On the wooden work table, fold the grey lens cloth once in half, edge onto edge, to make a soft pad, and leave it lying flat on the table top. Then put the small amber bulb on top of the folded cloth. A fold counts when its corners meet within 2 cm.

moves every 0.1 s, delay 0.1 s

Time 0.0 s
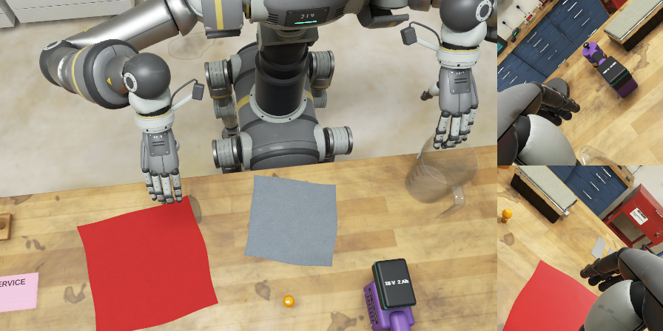C566 R466696330500600500511500401080t513490603i518589604m503590605r489590602l476588586e407693390 L583679348500600500489500599081t513510603i518411604m503411605r489410602l476412586e651662401

hold
R506500500t500503501i500497501m500496500r500496500l500497501 L494501496500501500500t500497501i500503501m500504500r500504500l500503501
R515501499500501500500t500507501i500493501m500493500r500493500l500495503 L484501489500502500500t500493501i500507501m500507500r500507500l500505503
R525503498500503499500t500510501i500490501m500490500r500490500l500493504 L474504482500503501500t500490501i500510501m500510500r500510500l500507504
R531505497500503499500t500506500i500495500m500495500r500495500l500494503 L467509477500504501500t500496501i500505501m500501500r500506500l500504502
R536508498500503499500t500504500i500496500m500495500r500495500l500498501e519501471 L465514476500505501500t500485501i500506501m500503500r500505500l500504502
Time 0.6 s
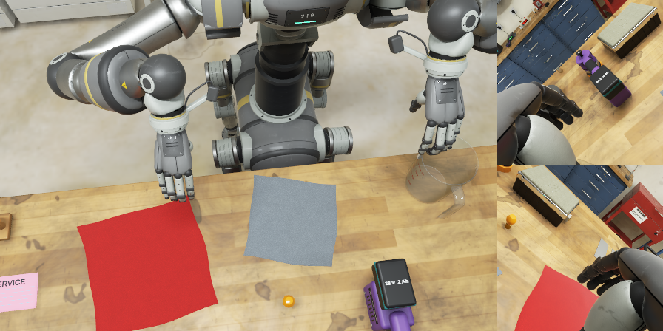C566 R472696329501600500509500400073t513496605i518581606m503583605r490583602l476583588e410695384 L577680344499600500492500600073t513504605i518419606m503417605r490417602l476417588e647661395

R538512498500504499500i500499500m500499500r500496500l500498501e518494475 L464520475500505501500t500499500i500501500r500501500l500499500e477501470
R538517498500504499500t500513501i500493501m500496500e519497476 L465527477500505501500t500499499i500501499m500505500r500503500l500501501
R536521498500504499500t500502500i500499500m500498500r500499500l501500500e519500478 L468532479499505501500t500503499i500500499m500504500l500503501
R533527498500504499500t500505500i500498500l501499500e518504482 L473538481500505501500t500494500i500502500
R530530498500504498500t501514499i500493500m500495500e518511485 L476541483500505502500t501474498i500513501m500508500
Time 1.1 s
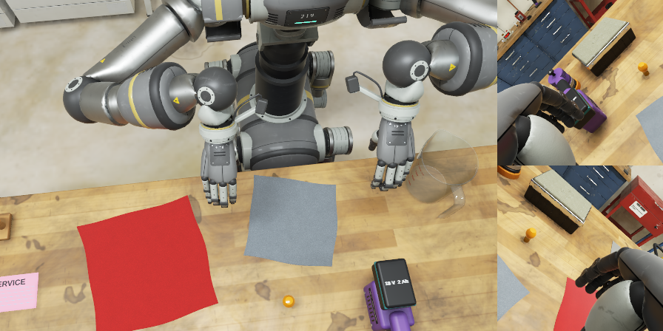C566 R491704328502600500502500400057t513506605i518575606m503577605r490577602l476579590e421695370 L559692332498600500501500600064t513499605i518422605m503422605r490422602l477421590e635663379

R526534499500504498500t500497500i500500499m500499500e517518488 L480543487499505502500t500497500i500502500m500501500
R521537499500504499500l500499501e515521492 L483546489499505501500t500508499i500498499
R517538499500504499500e511521496 L486548490500505501500
R514539500500504499500i500502500e509521500 L489548493500505501500
R510538500500503499500l499500500e506520503 L492547495500505501500
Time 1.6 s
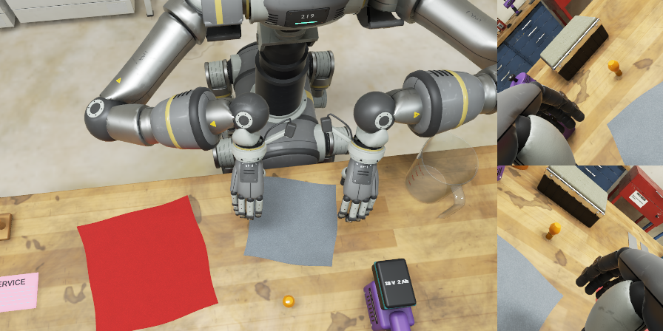C566 R504722327504600500494501400059t513504605i518575605m503576605r490577602l477578591e429704364 L548716324496600501510500599058t513495604i518425605m503424605r490423602l477422591e629675371

R508535500500502499500l500501500e503517504 L494545496500504501500
R504532499 L496542497500503501500
R503527499 L498536498
R501522500 L499529500
R501519501 L499523500
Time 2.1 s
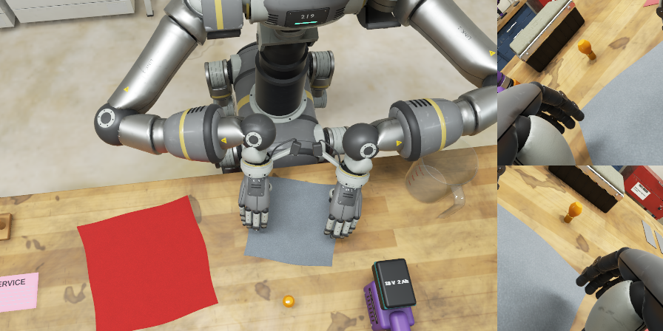C566 R508741327505600500491501400061t513502605i518576605m503576605r490577602l477578591e431713366 L545740322495600501517500599061t513498604i518424605m503424605r490423602l477422591e628688370

R500513500 L499516500
hold
R500501500 L501501500
hold
hold
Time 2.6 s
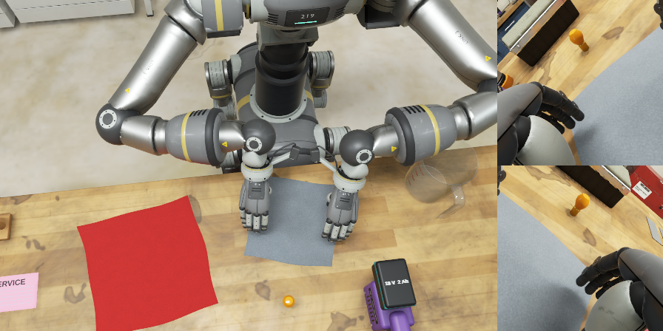C566 R508745327505600500491501400061t513502605i518576605m503576605r490577602l477578591e431715368 L545745322495600501517500599061t513498604i518424605m503424605r490423602l477422591e627693370

Le499490498
Le497479496
Le496473496
Le495473496
Le494476496
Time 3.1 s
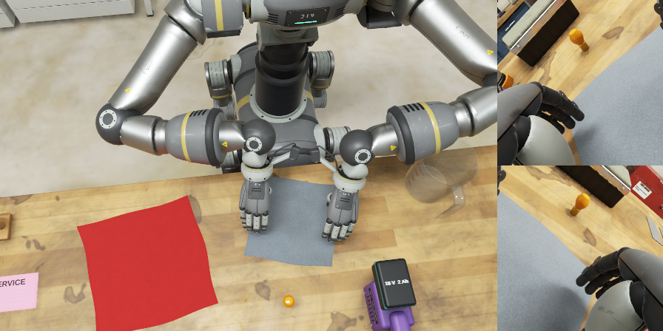C566 R508745327505600500491501400061t513502605i518576605m503576605r490577602l477578591e431715368 L545746322495600501517500599061t513498604i518424605m503424605r490423602l477422591e626686369

hold
hold
hold
R499506501 L499506501
R499513502500501500500 L499513502
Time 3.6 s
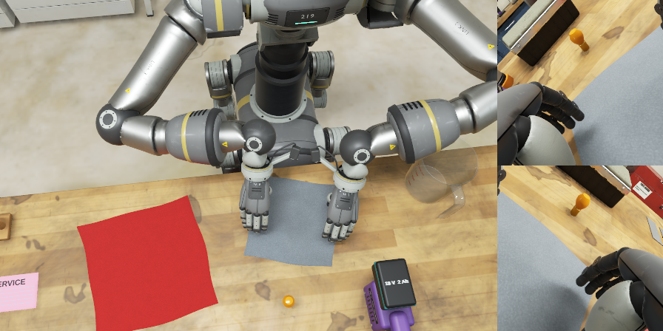C566 R508746327505600500491501400061t513502605i518576605m503576605r490577602l477578591e431715368 L545746322495600501517500599061t513498604i518424605m503424605r490423602l477422591e625679368

R499516502 L499516501
R500514501 L500514500e497506499
R500510500 L500511500
R500507500 L500507501
hold
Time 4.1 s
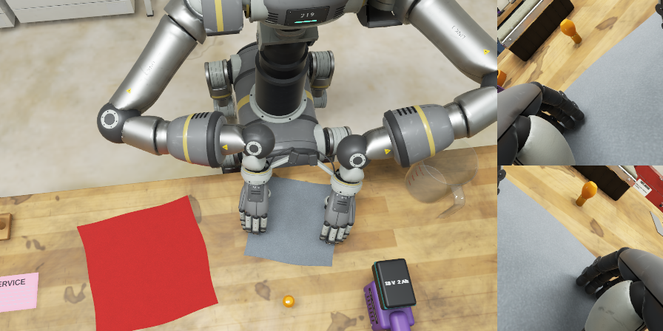C566 R508752328505600499490500401061t513502605i518576605m504576605r490577602l477578591e431718370 L545752323495600500517501599061t513498604i518424605m503424605r490423602l477422591e624683367

L500506500
Rt500500499m500501501 Lm500499501
hold
Ri500498500m500498501r500498500l500498501 Lt500496500i500503500m500502501r500502500l500505501
R500504500t500504500i500494500m500494501r500495500l500495501 L500505501t500492500i500506500m500505501r500505500l500509501
R500503500t500507501i500491500m500491501r500492500l500492501 L500503501t500489500i500509500m500509501r500508500l500511501
Rt500510501i500489500m500488501r500490500l500490500 Lt500487501i500511500m500512501r500510500l500511500
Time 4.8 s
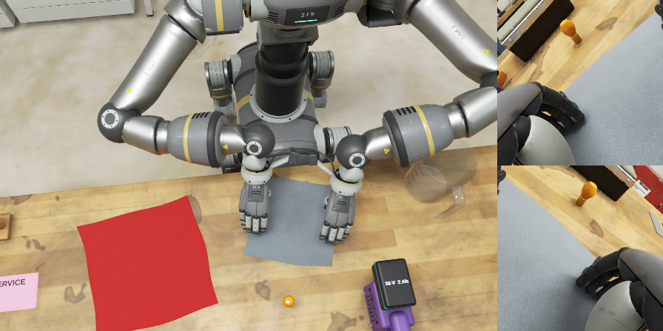C566 R508752328505600499490499401060t512502604i518574605m504575605r490575602l477575592e431718370 L545752323495600500517501599058t512496604i518427605m503425604r490425602l477427592e624683367

R500503501t500512500i500489500m500488500r500489500l500490500 Lt500487500i500511500m500512500r500511500l500505500
Rt500511500m500488500r500489500l500491500 Lt500490500i500505500m500511500r500511500l500505500
Rt500510500i500495500m500496500r500495500l500496500 Lt500497500i500504500m500504500r500505500l500504500
Rt500506500i500497500m500496501r500496500l500497500 Lt500497500i500504500m500504501r500504500
R499503500500500500500i500498500 Lt500497500
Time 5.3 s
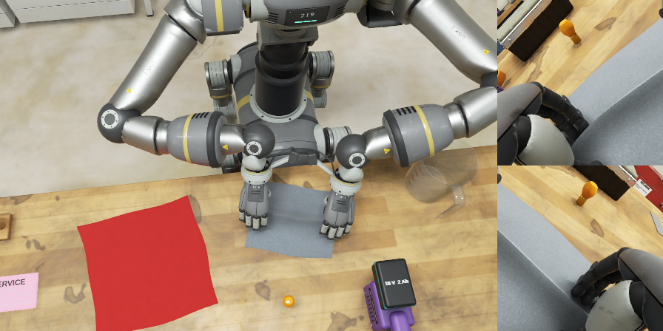C566 R508752328505600500490500400032t512515605i518560605m504560605r490560602l477561592e431718370 L544752323495600501517500599030t512482604i518439605m503440604r490440602l477439592e624683367

Rt500505500 Lt500498500i500501500m500500501r500504500l500502500
R500503500t501505499i500498500r500496500l500496500 Lt501495499i500501500m501500500r500505500l500504500
Rt501505499i500497500r500494500l500494500 Li500502500l500504500
Rt501504499i500497500m500499500r500494500 L501503500m500501500r500503500l500503500
Rt500503500 L501503500t500498500
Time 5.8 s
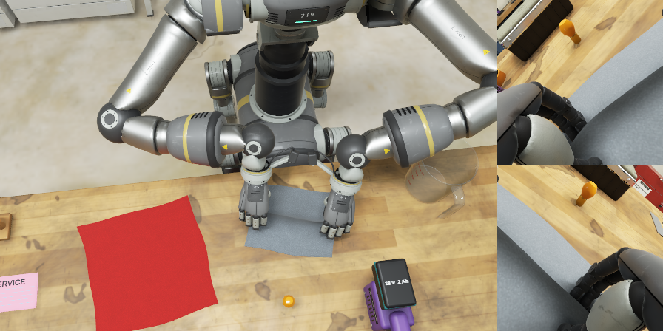C566 R508752328505600499490500401023t513521604i518557605m504557605r490555602l477557592e431718370 L545752323495600501517500599024t513479604i518443605m504442604r490446602l477444592e624683367

Ri500498500m500499500r500498500l500498500 Ll500501500
Rt500502500 Lt500498500i500501500r500501500l500501500
R500502500t500507499i500495499m500497500r500498500l500498500 L501502500t500493499i500504499m500502500l500502500
R500501500t501510497i500494498m500496499l500498500 Lt500491498i500505499m500503500r500501500
R500500500t501509498i500494499m500497500r500498500l500498500 L501500500t500492498i500505499m500503500r500502500
R500499500t501506498i500496499m500498500r500498500l500498500 L501499500t500494498i500504499m500503500r500502500l500502500
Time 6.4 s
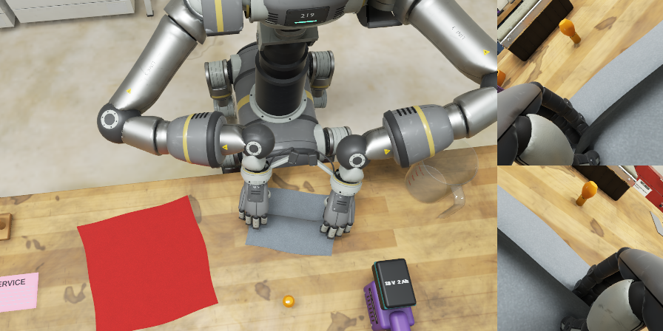C566 R508752328505600500490500401011t513529603i518551604m504553604r490550602l477552592e431718370 L545752323495600501517500599013t513472603i518447604m504445604r490448602l477447592e624683367

R500498500m500498500r500498500 L501498500r500502500l500502500
R500498500t500503500i500498500m500498500r500498500l500498500 Lt500497500i500502500m500502500r500502500l500502500
Rm500498500r500498500l500498500
Ri500497499 Li500502500m500502500r500502500l500502500
Rt500504499i500496499m500497500r500497500l500497500 Lt500498500i500503500m500502500r500502500l500502500
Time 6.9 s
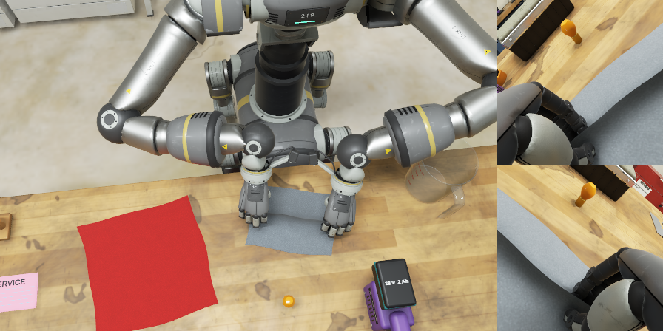C566 R508751328505600500490500400003t514534602i518548604m504550604r490548602l477549592e431718370 L545751323495600501517500599004t513466601i518451604m504448604r490450602l477449592e624683367

Lt500497499m500503500r500503500l500503500
Ri499496499 Li500503499
Rt500505499i499495499m500499500r500498500l500499500 Lt501496499i500504499m500502500r500502500l500502500
Rm500499500l500499500
R500499500t500506498 L500499500m500501500r500501500l500501500
R499493500i500494498m500498500r500498499l500498500 L500493500t500495499i499504499m500502500r500502500l500502500
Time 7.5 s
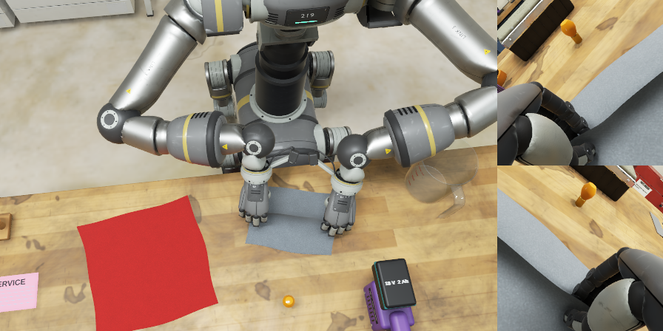C566 R508751328505600500490500400001t514534603i517547605m504547604r490544603l477546592e431718370 L545751323495600501517500599000t514465602i518453604m504452604r490454602l477453592e624683367

R498486499t500507498 L501486499
R497478497 L502478497i499505498
R497473494i500493498m500498499r500499500e499485492 L501472493t500494498i500506498m500502499r500501500l500501500e501481502
R497468488t500507497r500499500l500499500e501482489 L500468487r500501500l500501500e498478500
R496468481r500499500e502483489 L499468481e495480499
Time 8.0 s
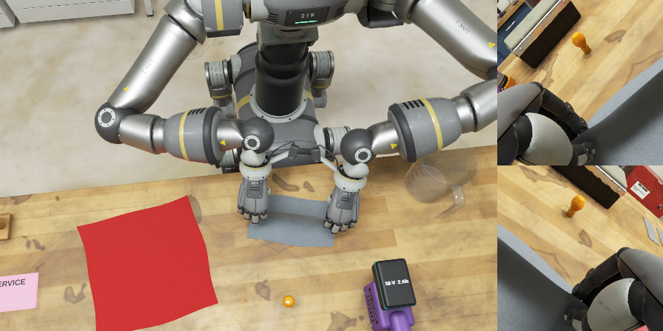C566 R508744327506600500490500400000t514534603i518547605m504546605r489542602l477544592e430714368 L545744322495600501517500599000t513465603i517452605m504453605r490456602l477455592e625677368

R495471474t499508497r500499500 L498471474e492484497
R495477470 L497477469m500502500e488489495
R495487469 L497487469e487495493
R496497474 L498497474e489500493
R498507490499500500500 L500506490499500500500t500493497m500502499r500501500l500501500
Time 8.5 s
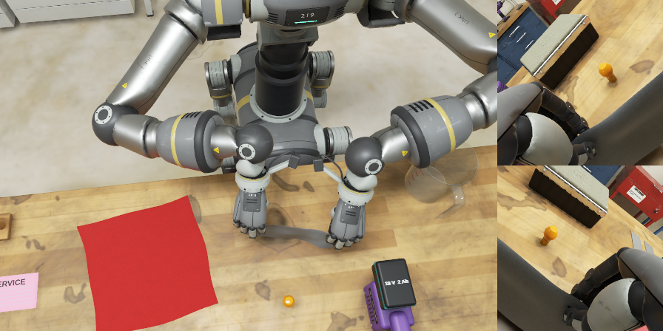C566 R506729315505600500490500400000t514534603i518546605m504545604r489541602l476543592e433706363 L543729310495600501517500599000t514465603i518452605m503454605r490457602l477455592e620670366

R500512507497500501500 L502512507497500500500i499507498
R502515523496500501500 L504515523496500500500
R503517531495500501500 L505517530495500501500t500493498
R503518533495500501500 L506519533495500501500
R503517531496500501500 L506517530495499501500e513510508
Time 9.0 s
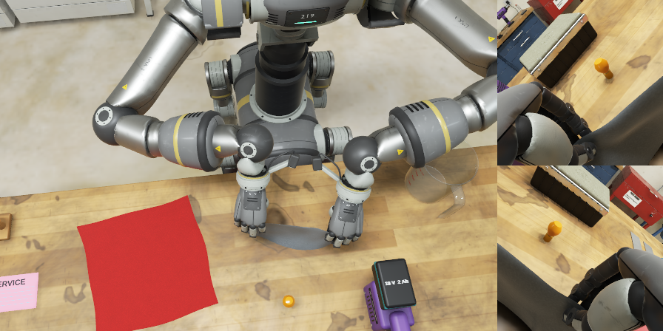C566 R506734318505600495490495401000t514534603i518547605m504545604r489541602l476543592e431710365 L544734313494600496517505598000t514465603i518453605m503454604r490458602l477456592e623674367

R502510519 L504510518t500492497m500502499r500501500l500501500e507505505
R500504507499500500500 L502504507
hold
hold
hold
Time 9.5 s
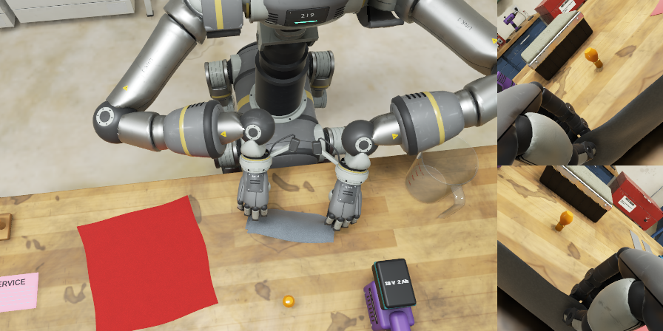C566 R507739326504599490491491401000t514534603i518547605m504545604r489541602l476543592e430713367 L545739321493599491516510598000t514465603i518453605m503454604r490459602l477457592e626677369

R500509511499501501500 L502509511498500500500
R502518522497501501500 L504518522497500500500
R503521527496500501500 L505522527496500500500
R503520525496500500500e499512507 L505520525496500500500
R502517521497500500500t499503499i499497499m500502501r500504501l500503500 L504517521497500500500t500497499i500503499m500499500r499496500l499496501
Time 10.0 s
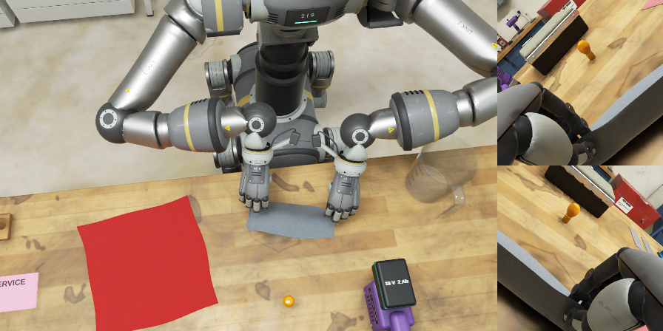C566 R508744333503599487490487401000t514534603i518547605m504545604r489541602l476543592e430717370 L546744328493599488516513598000t514465603i518453605m503454604r490459602l477457592e629682370

R501513517497500501500t499495500i499504500m500507501r500511501l499508500 L503513516497500500500t499506501i500496500m500493501r500493500l499489501e504510503
R501508511t498489501i499509500m500511501r500514500l500512500 L503508510t499512501i500491500m500490501r500484501l500489500e502505502
R500504506500500500500t498488501i500510500r500509499l501512500 L502505506500500500500t499513501i500491500r500488500l500489500e501502501
R501501503503500499500t499492501i500507500r500507499l501507500 L500501503503500500500r500492500l500493499
R501499503506500499500r500503500l501504500 L500499503506500499500
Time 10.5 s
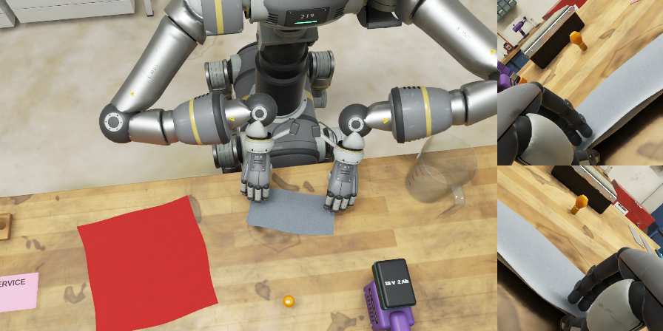C566 R509750341503598483490483402016t513525604i518554605m504555605r489554602l476554592e430721372 L547750335493598484517517597017t513474604i518445605m503445605r489446603l477446592e631687372

R501498505508500499500 L500498505508500499500t500501500
R501499507508500499500 L501499507508500499500
R501501508508500499500 L501500508508500499500
R501502508508500499500 L501502509508500499500
R501503506507500499500 L501503507507500499500
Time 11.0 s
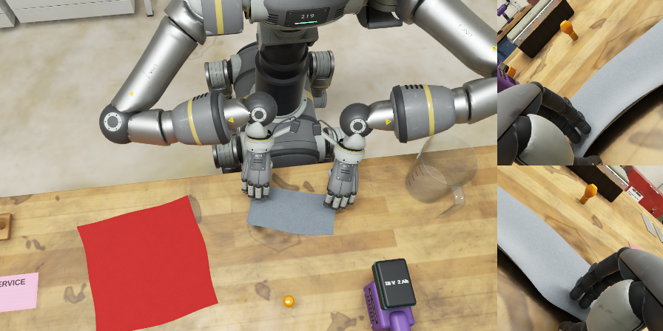C566 R510750344505600495490496401022t512522605i518557605m504556605r489557602l477558592e431721371 L548750339494600497517504599022t513478604i518443605m503444606r489443602l477442592e630684372

R501504504505500499500 L500504504505500499500
R500504503504500500500 L500504502504500500500
R500503502503500500500 L500503501503500500500
Lm500499500
hold
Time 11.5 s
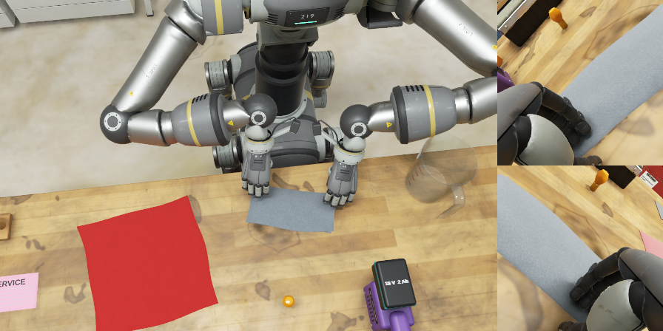C566 R510751347506600504490505401022t512522605i518557605m504556605r489557602l477558592e431721371 L548751341495600505517496599022t513478604i518443605m503444605r489443602l477442592e630683371

Rm499501501
hold
Lm500498501
R500498499t500498500i500502500m500504501r500503500l500503500 L501500500i499501500
R500488497t500494500i500506500m500509501r500506500l500507500 L501494500
R501477492t500493500i500507500m500511500r500507500l500507500 L501487500e501488502
R503469484499499500500m500505500 L502481500
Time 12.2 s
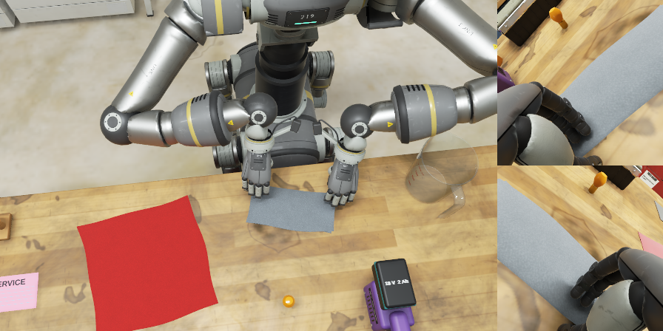C566 R510749346506600505490506401027t512520605i518559605m503560606r489560602l477561592e431721370 L548750341495600506517495598022t513478604i517444605m503443605r489443602l477442592e630683371

R504468474499498501500 L503478499i501500500m500501500
R506472464499497501500e510481482 L505476498
R508477456499497501500m500499500e511482482 L508474497499499499500
R508482453499497501500 L511472496
R509486452499497501500 L513471495498499498500
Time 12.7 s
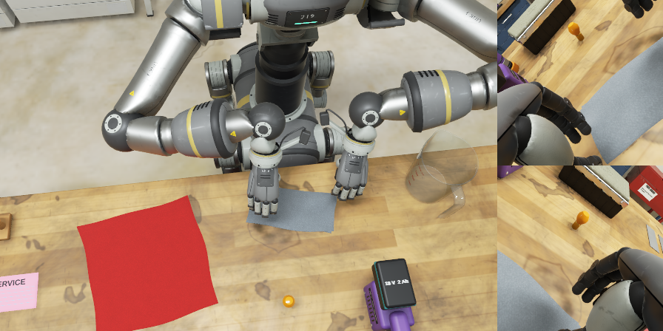C566 R513734331504600504494504400037t512515605i518564605m503565606r489564602l477566592e436712362 L550738341496600505516495599022t513478604i518444605m503443605r489443602l477442592e633675374

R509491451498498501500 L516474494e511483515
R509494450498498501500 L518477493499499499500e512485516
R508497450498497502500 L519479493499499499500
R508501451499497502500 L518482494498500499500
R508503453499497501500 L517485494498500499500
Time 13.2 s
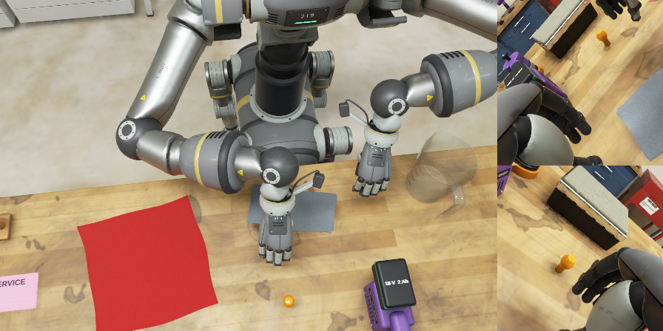C566 R518730302501600502499502400037t512515605i518564605m503564606r489564602l477566592e445708355 L560724337498600502514498599022t513478604i518444605m503443605r489443602l477442592e639667382

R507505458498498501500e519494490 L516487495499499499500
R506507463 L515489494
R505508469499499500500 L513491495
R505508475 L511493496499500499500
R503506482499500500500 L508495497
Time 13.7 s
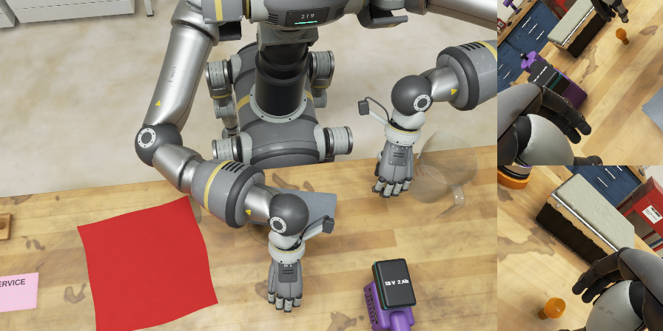C566 R521733282500600501502501400037t512515605i518564605m503564606r489564602l477566592e455706350 L568718334499600501513499599022t513478604i518444605m503443605r489443602l477442592e644665389

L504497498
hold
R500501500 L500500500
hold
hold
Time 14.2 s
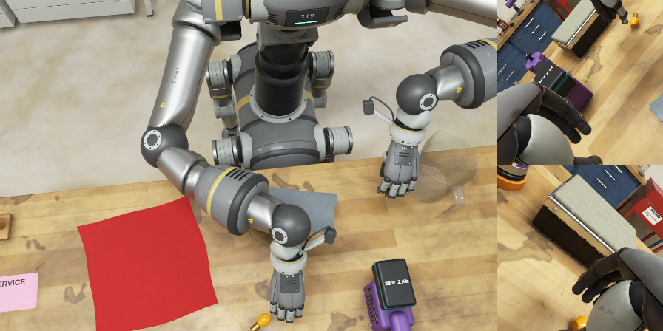C566 R522734278500600500502500400037t512515605i518564605m503564606r489564602l477566592e458706349 L570717334500600500513500599022t513478604i518444605m503443605r489443602l477442592e645665390

R494500497500493500500
R489501493500486500500
R486502491500484500500
R487502491500484500500
R487502491500484499500
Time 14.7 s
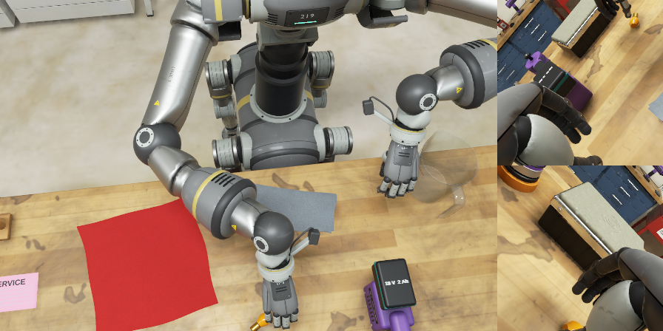C566 R517735276500600500521501402037t512515605i518564605m503564606r489564602l477566592e455706350 L570717334500600500513500599022t513478604i518444605m503443605r489443602l477442592e645665390

R486503492500484499500
R487504492500483500500
R488505492500483500500
R489508493500484500500
R491510494499485500500e498499501
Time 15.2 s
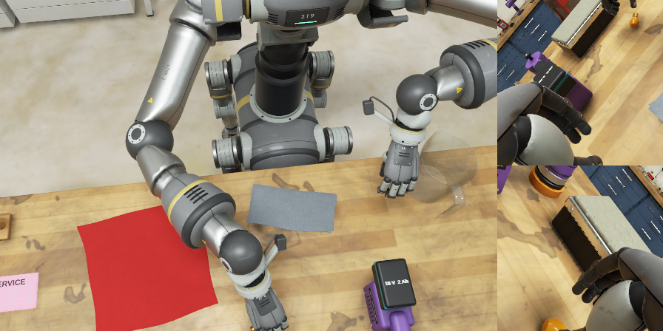C566 R511736272500600501547501412037t512515605i518564605m503564606r489564602l477566592e451705352 L570717334500600500513500599022t513478604i518444605m503443605r489443602l477442592e645665390

R495507497499490500500
hold
hold
hold
R501508500
R501516500
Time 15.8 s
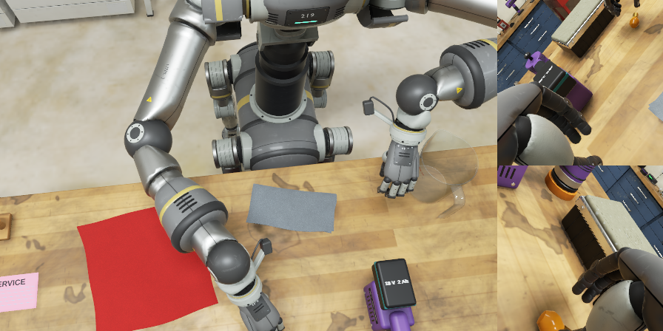C566 R509739270500600500559500419037t512515605i518564605m503564606r489564602l477566592e450705352 L570717334500600500513500599022t513478604i518444605m503443605r489443602l477442592e645665390

R501521500501500500500
R500521500
R500518500
R500514500
R500509500
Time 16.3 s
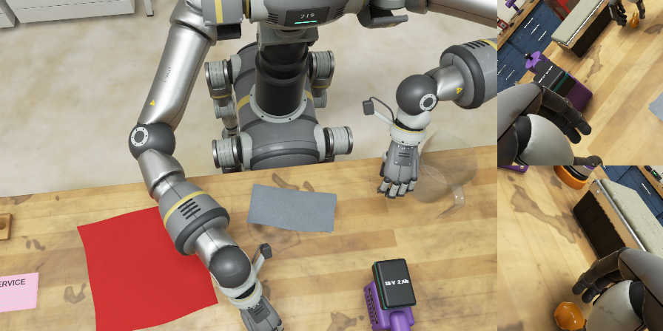C566 R509748270500600501559501419037t512515605i518564605m503564606r489564602l477566592e451710353 L570717334500600500513500599022t513478604i518444605m503443605r489443602l477442592e645665390

R499506500
hold
hold
Rt500502500i500498500m500498500r500498500
Rt500505500i500495500m500494500r500495500l500497500
Rt500505500r500495500
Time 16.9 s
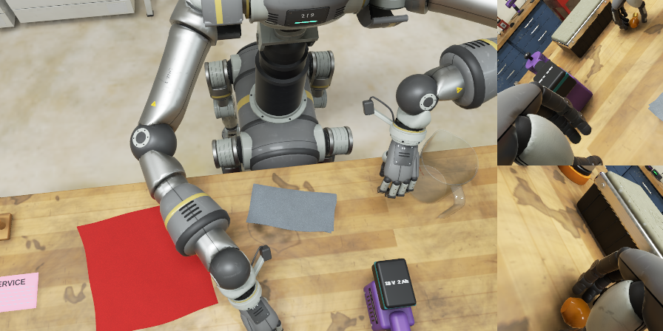C566 R509751270500600501559500419037t512515605i518564605m503564606r489564602l477566592e452711353 L570717334500600500513500599022t513478604i518444605m503443605r489443602l477442592e645665390

Rt500505500i500495500m500494500r500495500
Rt500505500i500495500m500494500r500495500l500497500
Rt500504500i500495500m500494500r500495500l500497500
Rt500505500i500495500m500494500r500495500l500497500
Rt500501500i500499500m500498499r500494500l500496500
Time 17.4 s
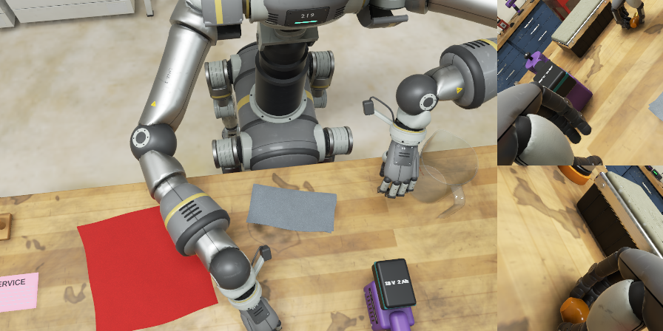C566 R509751270500600501559500419022t513521605i518556605m503555606r489556602l477561592e452711353 L570717334500600500513500599022t513478604i518444605m503443605r489443602l477442592e645665390

Rt500506498i500498499r500495500l500493500
Rt501508498m500499499l500492500
Rt500509498i500497499m500497499r500498500l500493500
Rt500507499m501496499r500498500
Ri500496500
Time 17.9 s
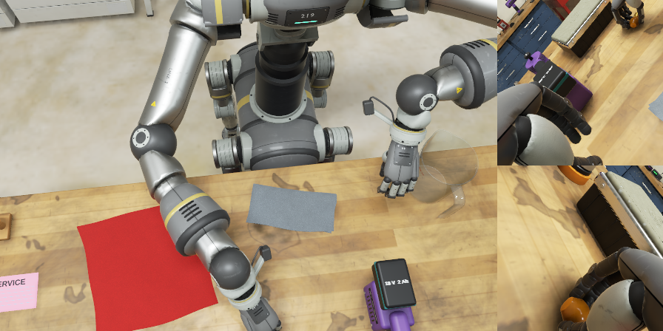C566 R509751270500600501559500419020t513522604i518556605m503555606r489550603l477552592e452711353 L570717334500600500513500599022t513478604i518444605m503443605r489443602l477442592e645665390

Rr500498499
hold
R501499501
R501493504
R502485508
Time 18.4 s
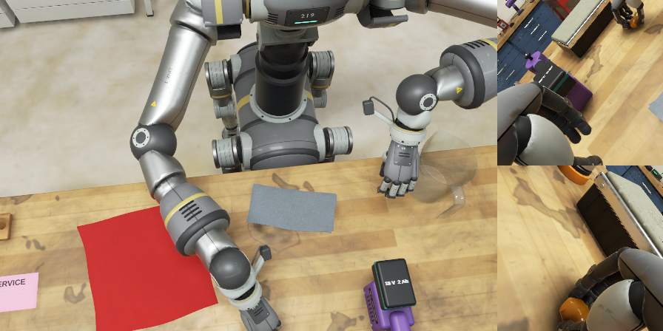C566 R509751270500600501559500419020t513522605i518555606m504554606r489549602l477550592e452711353 L570717334500600500513500599022t513478604i518444605m503443605r489443602l477442592e645665390

R505481517
R508482527
R510486536
R512488541e480498510
R513491544
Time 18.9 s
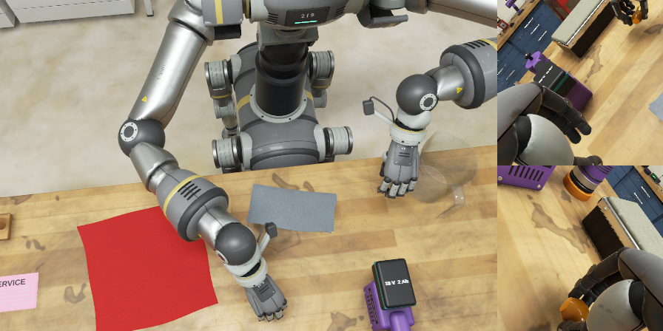C566 R511743279500600500559500419020t513522605i518555606m504554606r489549602l477550592e445710356 L570717334500600500513500599022t513478604i518444605m503443605r489443602l477442592e645665390

R513493544
R513496545
R512498544
R513501544
R513503544
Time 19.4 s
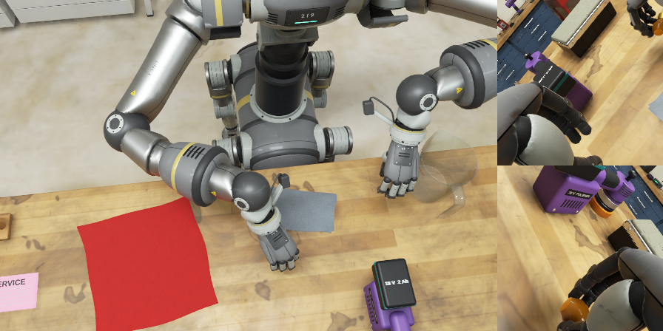C566 R518739303500600500559500419020t513522605i518555606m504554606r489549602l477550592e437711361 L570717334500600500513500599022t513478604i518444605m503443605r489443602l477442592e645665390

R512505542
R511508539e497506504
R509511534
R508514527
R505515518
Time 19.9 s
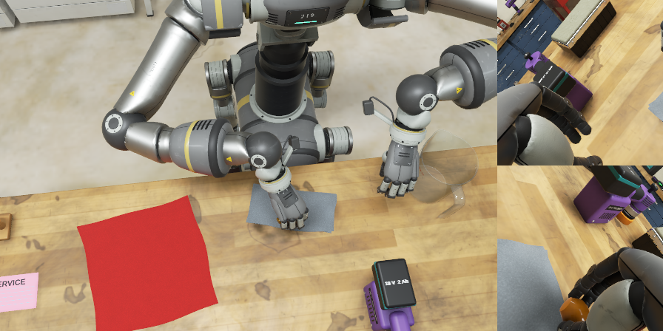C566 R525743326500600500559500419020t513522605i518555606m504554606r489549602l477550592e435715364 L570717334500600500513500599022t513478604i518444605m503443605r489443602l477442592e645665390

R503515510
R501512504
R501509502
R500505500
hold
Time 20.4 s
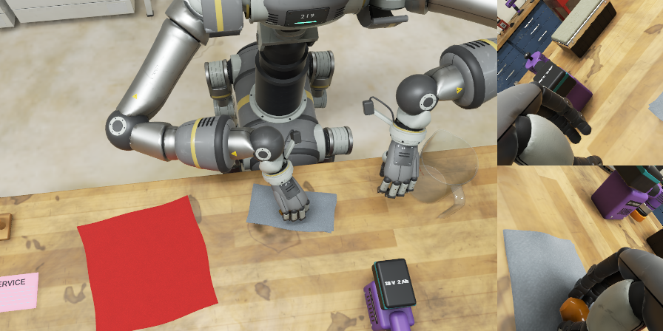C566 R526750332500600500559500419020t513522605i518555606m504554606r489549602l477550592e435719366 L570717334500600500513500599022t513478604i518444605m503443605r489443602l477442592e645665390

R500501499
hold
hold
Rt499507498i500496498m499498499r501500500
Rt499506499i500497499
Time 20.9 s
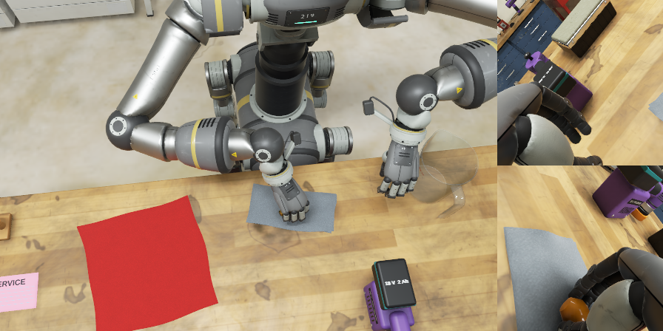C566 R526750332500600501559500419020t513522605i518555606m504554606r489549602l477550592e435719366 L570717334500600500513500599022t513478604i518444605m503443605r489443602l477442592e645665390

Rt500502500i500499500m500499500r500499500
Rt501500500i500501501m501500500r499500500
Rt500499500m501501500r499501500l500501500
Rt500499500i500501500l500502500
Rt500499500i500501500m500502500r500502500
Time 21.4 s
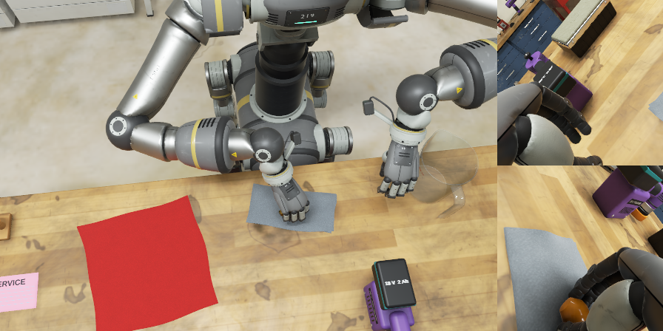C566 R526750332500600501559500419022t513521605i518556606m504555606r489549602l477550592e435719366 L570717334500600500513500599022t513478604i518444605m503443605r489443602l477442592e645665390

Rt500497500i500504500m500503500r500503500l500504500
Rt500496500i500504500m500504500r500504500l500504500
Rt500498500r500505500l500505500
Rt500501499i500501499r500507500l500507500
hold
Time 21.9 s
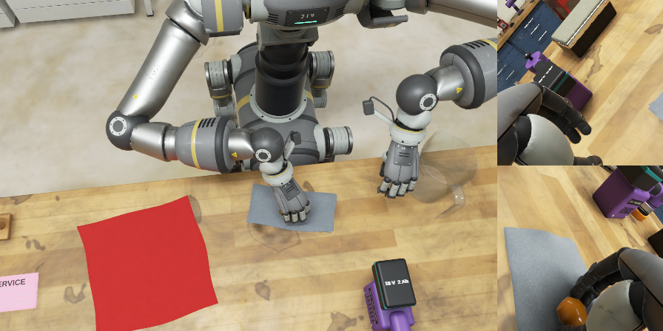C566 R526750332500600501559500419030t513517605i518560606m504559606r489554602l477555592e435719366 L570717334500600500513500599022t513478604i518444605m503443605r489443602l477442592e645665390

hold
Rt499499500i500501500m500501499r501503500l500503499
R500498500t499496500i500504500m500505499r501505500l500506500
R500495500l500505500
R500488500t500497500r500503500
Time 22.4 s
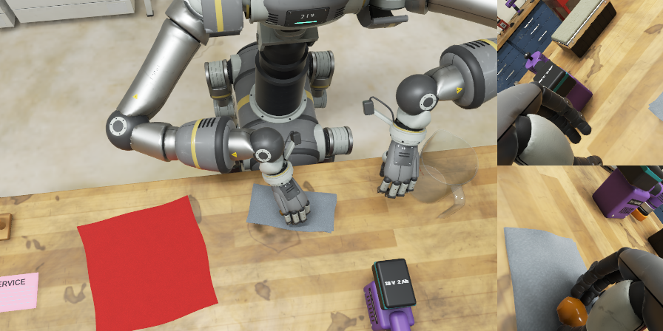C566 R526750332500600501559500419029t513518604i518560605m504560605r489561602l477562592e435719366 L570717334500600500513500599022t513478604i518444605m503443605r489443602l477442592e645665390

R500481500
R498472501
R494466501
R487462502e490477497
R480462502
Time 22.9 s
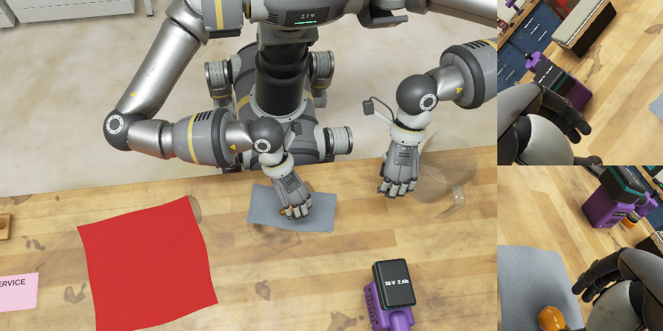C566 R525738332500600500559500419037t512515604i518564605m504564605r490564602l477566592e435714364 L570717334500600500513500599022t513478604i518444605m503443605r489443602l477442592e645665390

R473468503
R470476504
R471483504
R474487504
R477491503
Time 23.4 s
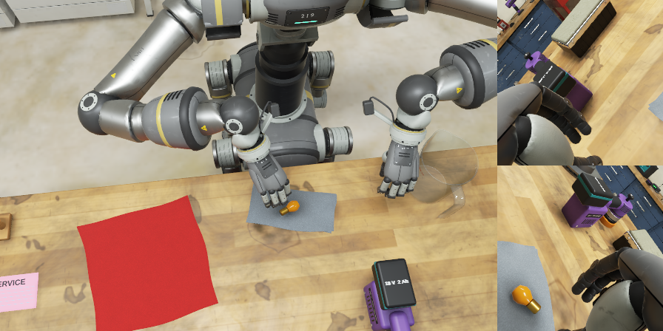C566 R512723334500600500559500419037t512515604i518564605m504564605r490564602l477566592e424704369 L570717334500600500513500599022t513478604i518444605m503443605r489443602l477442592e645665390

R481495502
R489498501
hold
hold
hold
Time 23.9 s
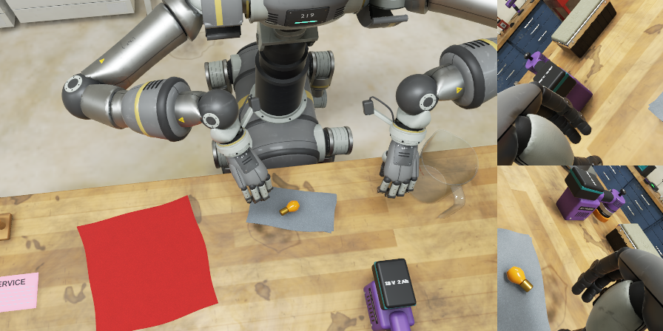C566 R504720335500600500559500419037t512515604i518564605m504564605r490564602l477566592e417700375 L570717334500600500513500599022t513478604i518444605m503443605r489443602l477442592e645665390

hold
hold
hold
hold
hold
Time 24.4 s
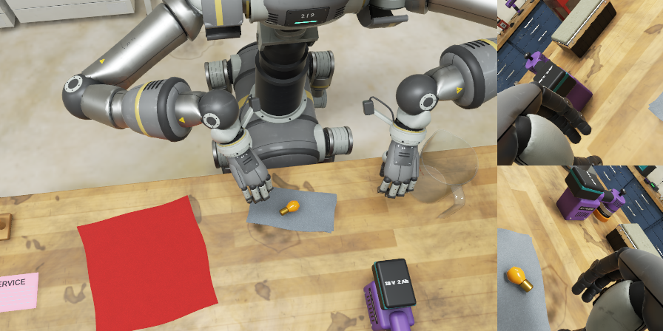C566 R504720335500600501559500419037t512515604i518564605m504564605r490564602l477566592e418700375 L570717334500600500513500599022t513478604i518444605m503443605r489443602l477442592e645665390

hold
hold
hold
hold
hold
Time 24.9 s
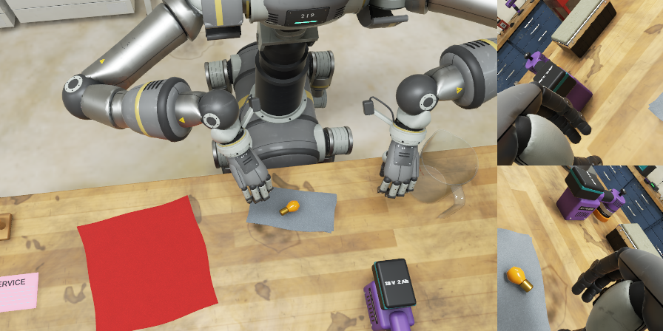C566 R504720335500600501559500419037t512515604i518564605m504564605r490564602l477566592e418700375 L570717334500600500513500599022t513478604i518444605m503443605r489443602l477442592e645665390

done
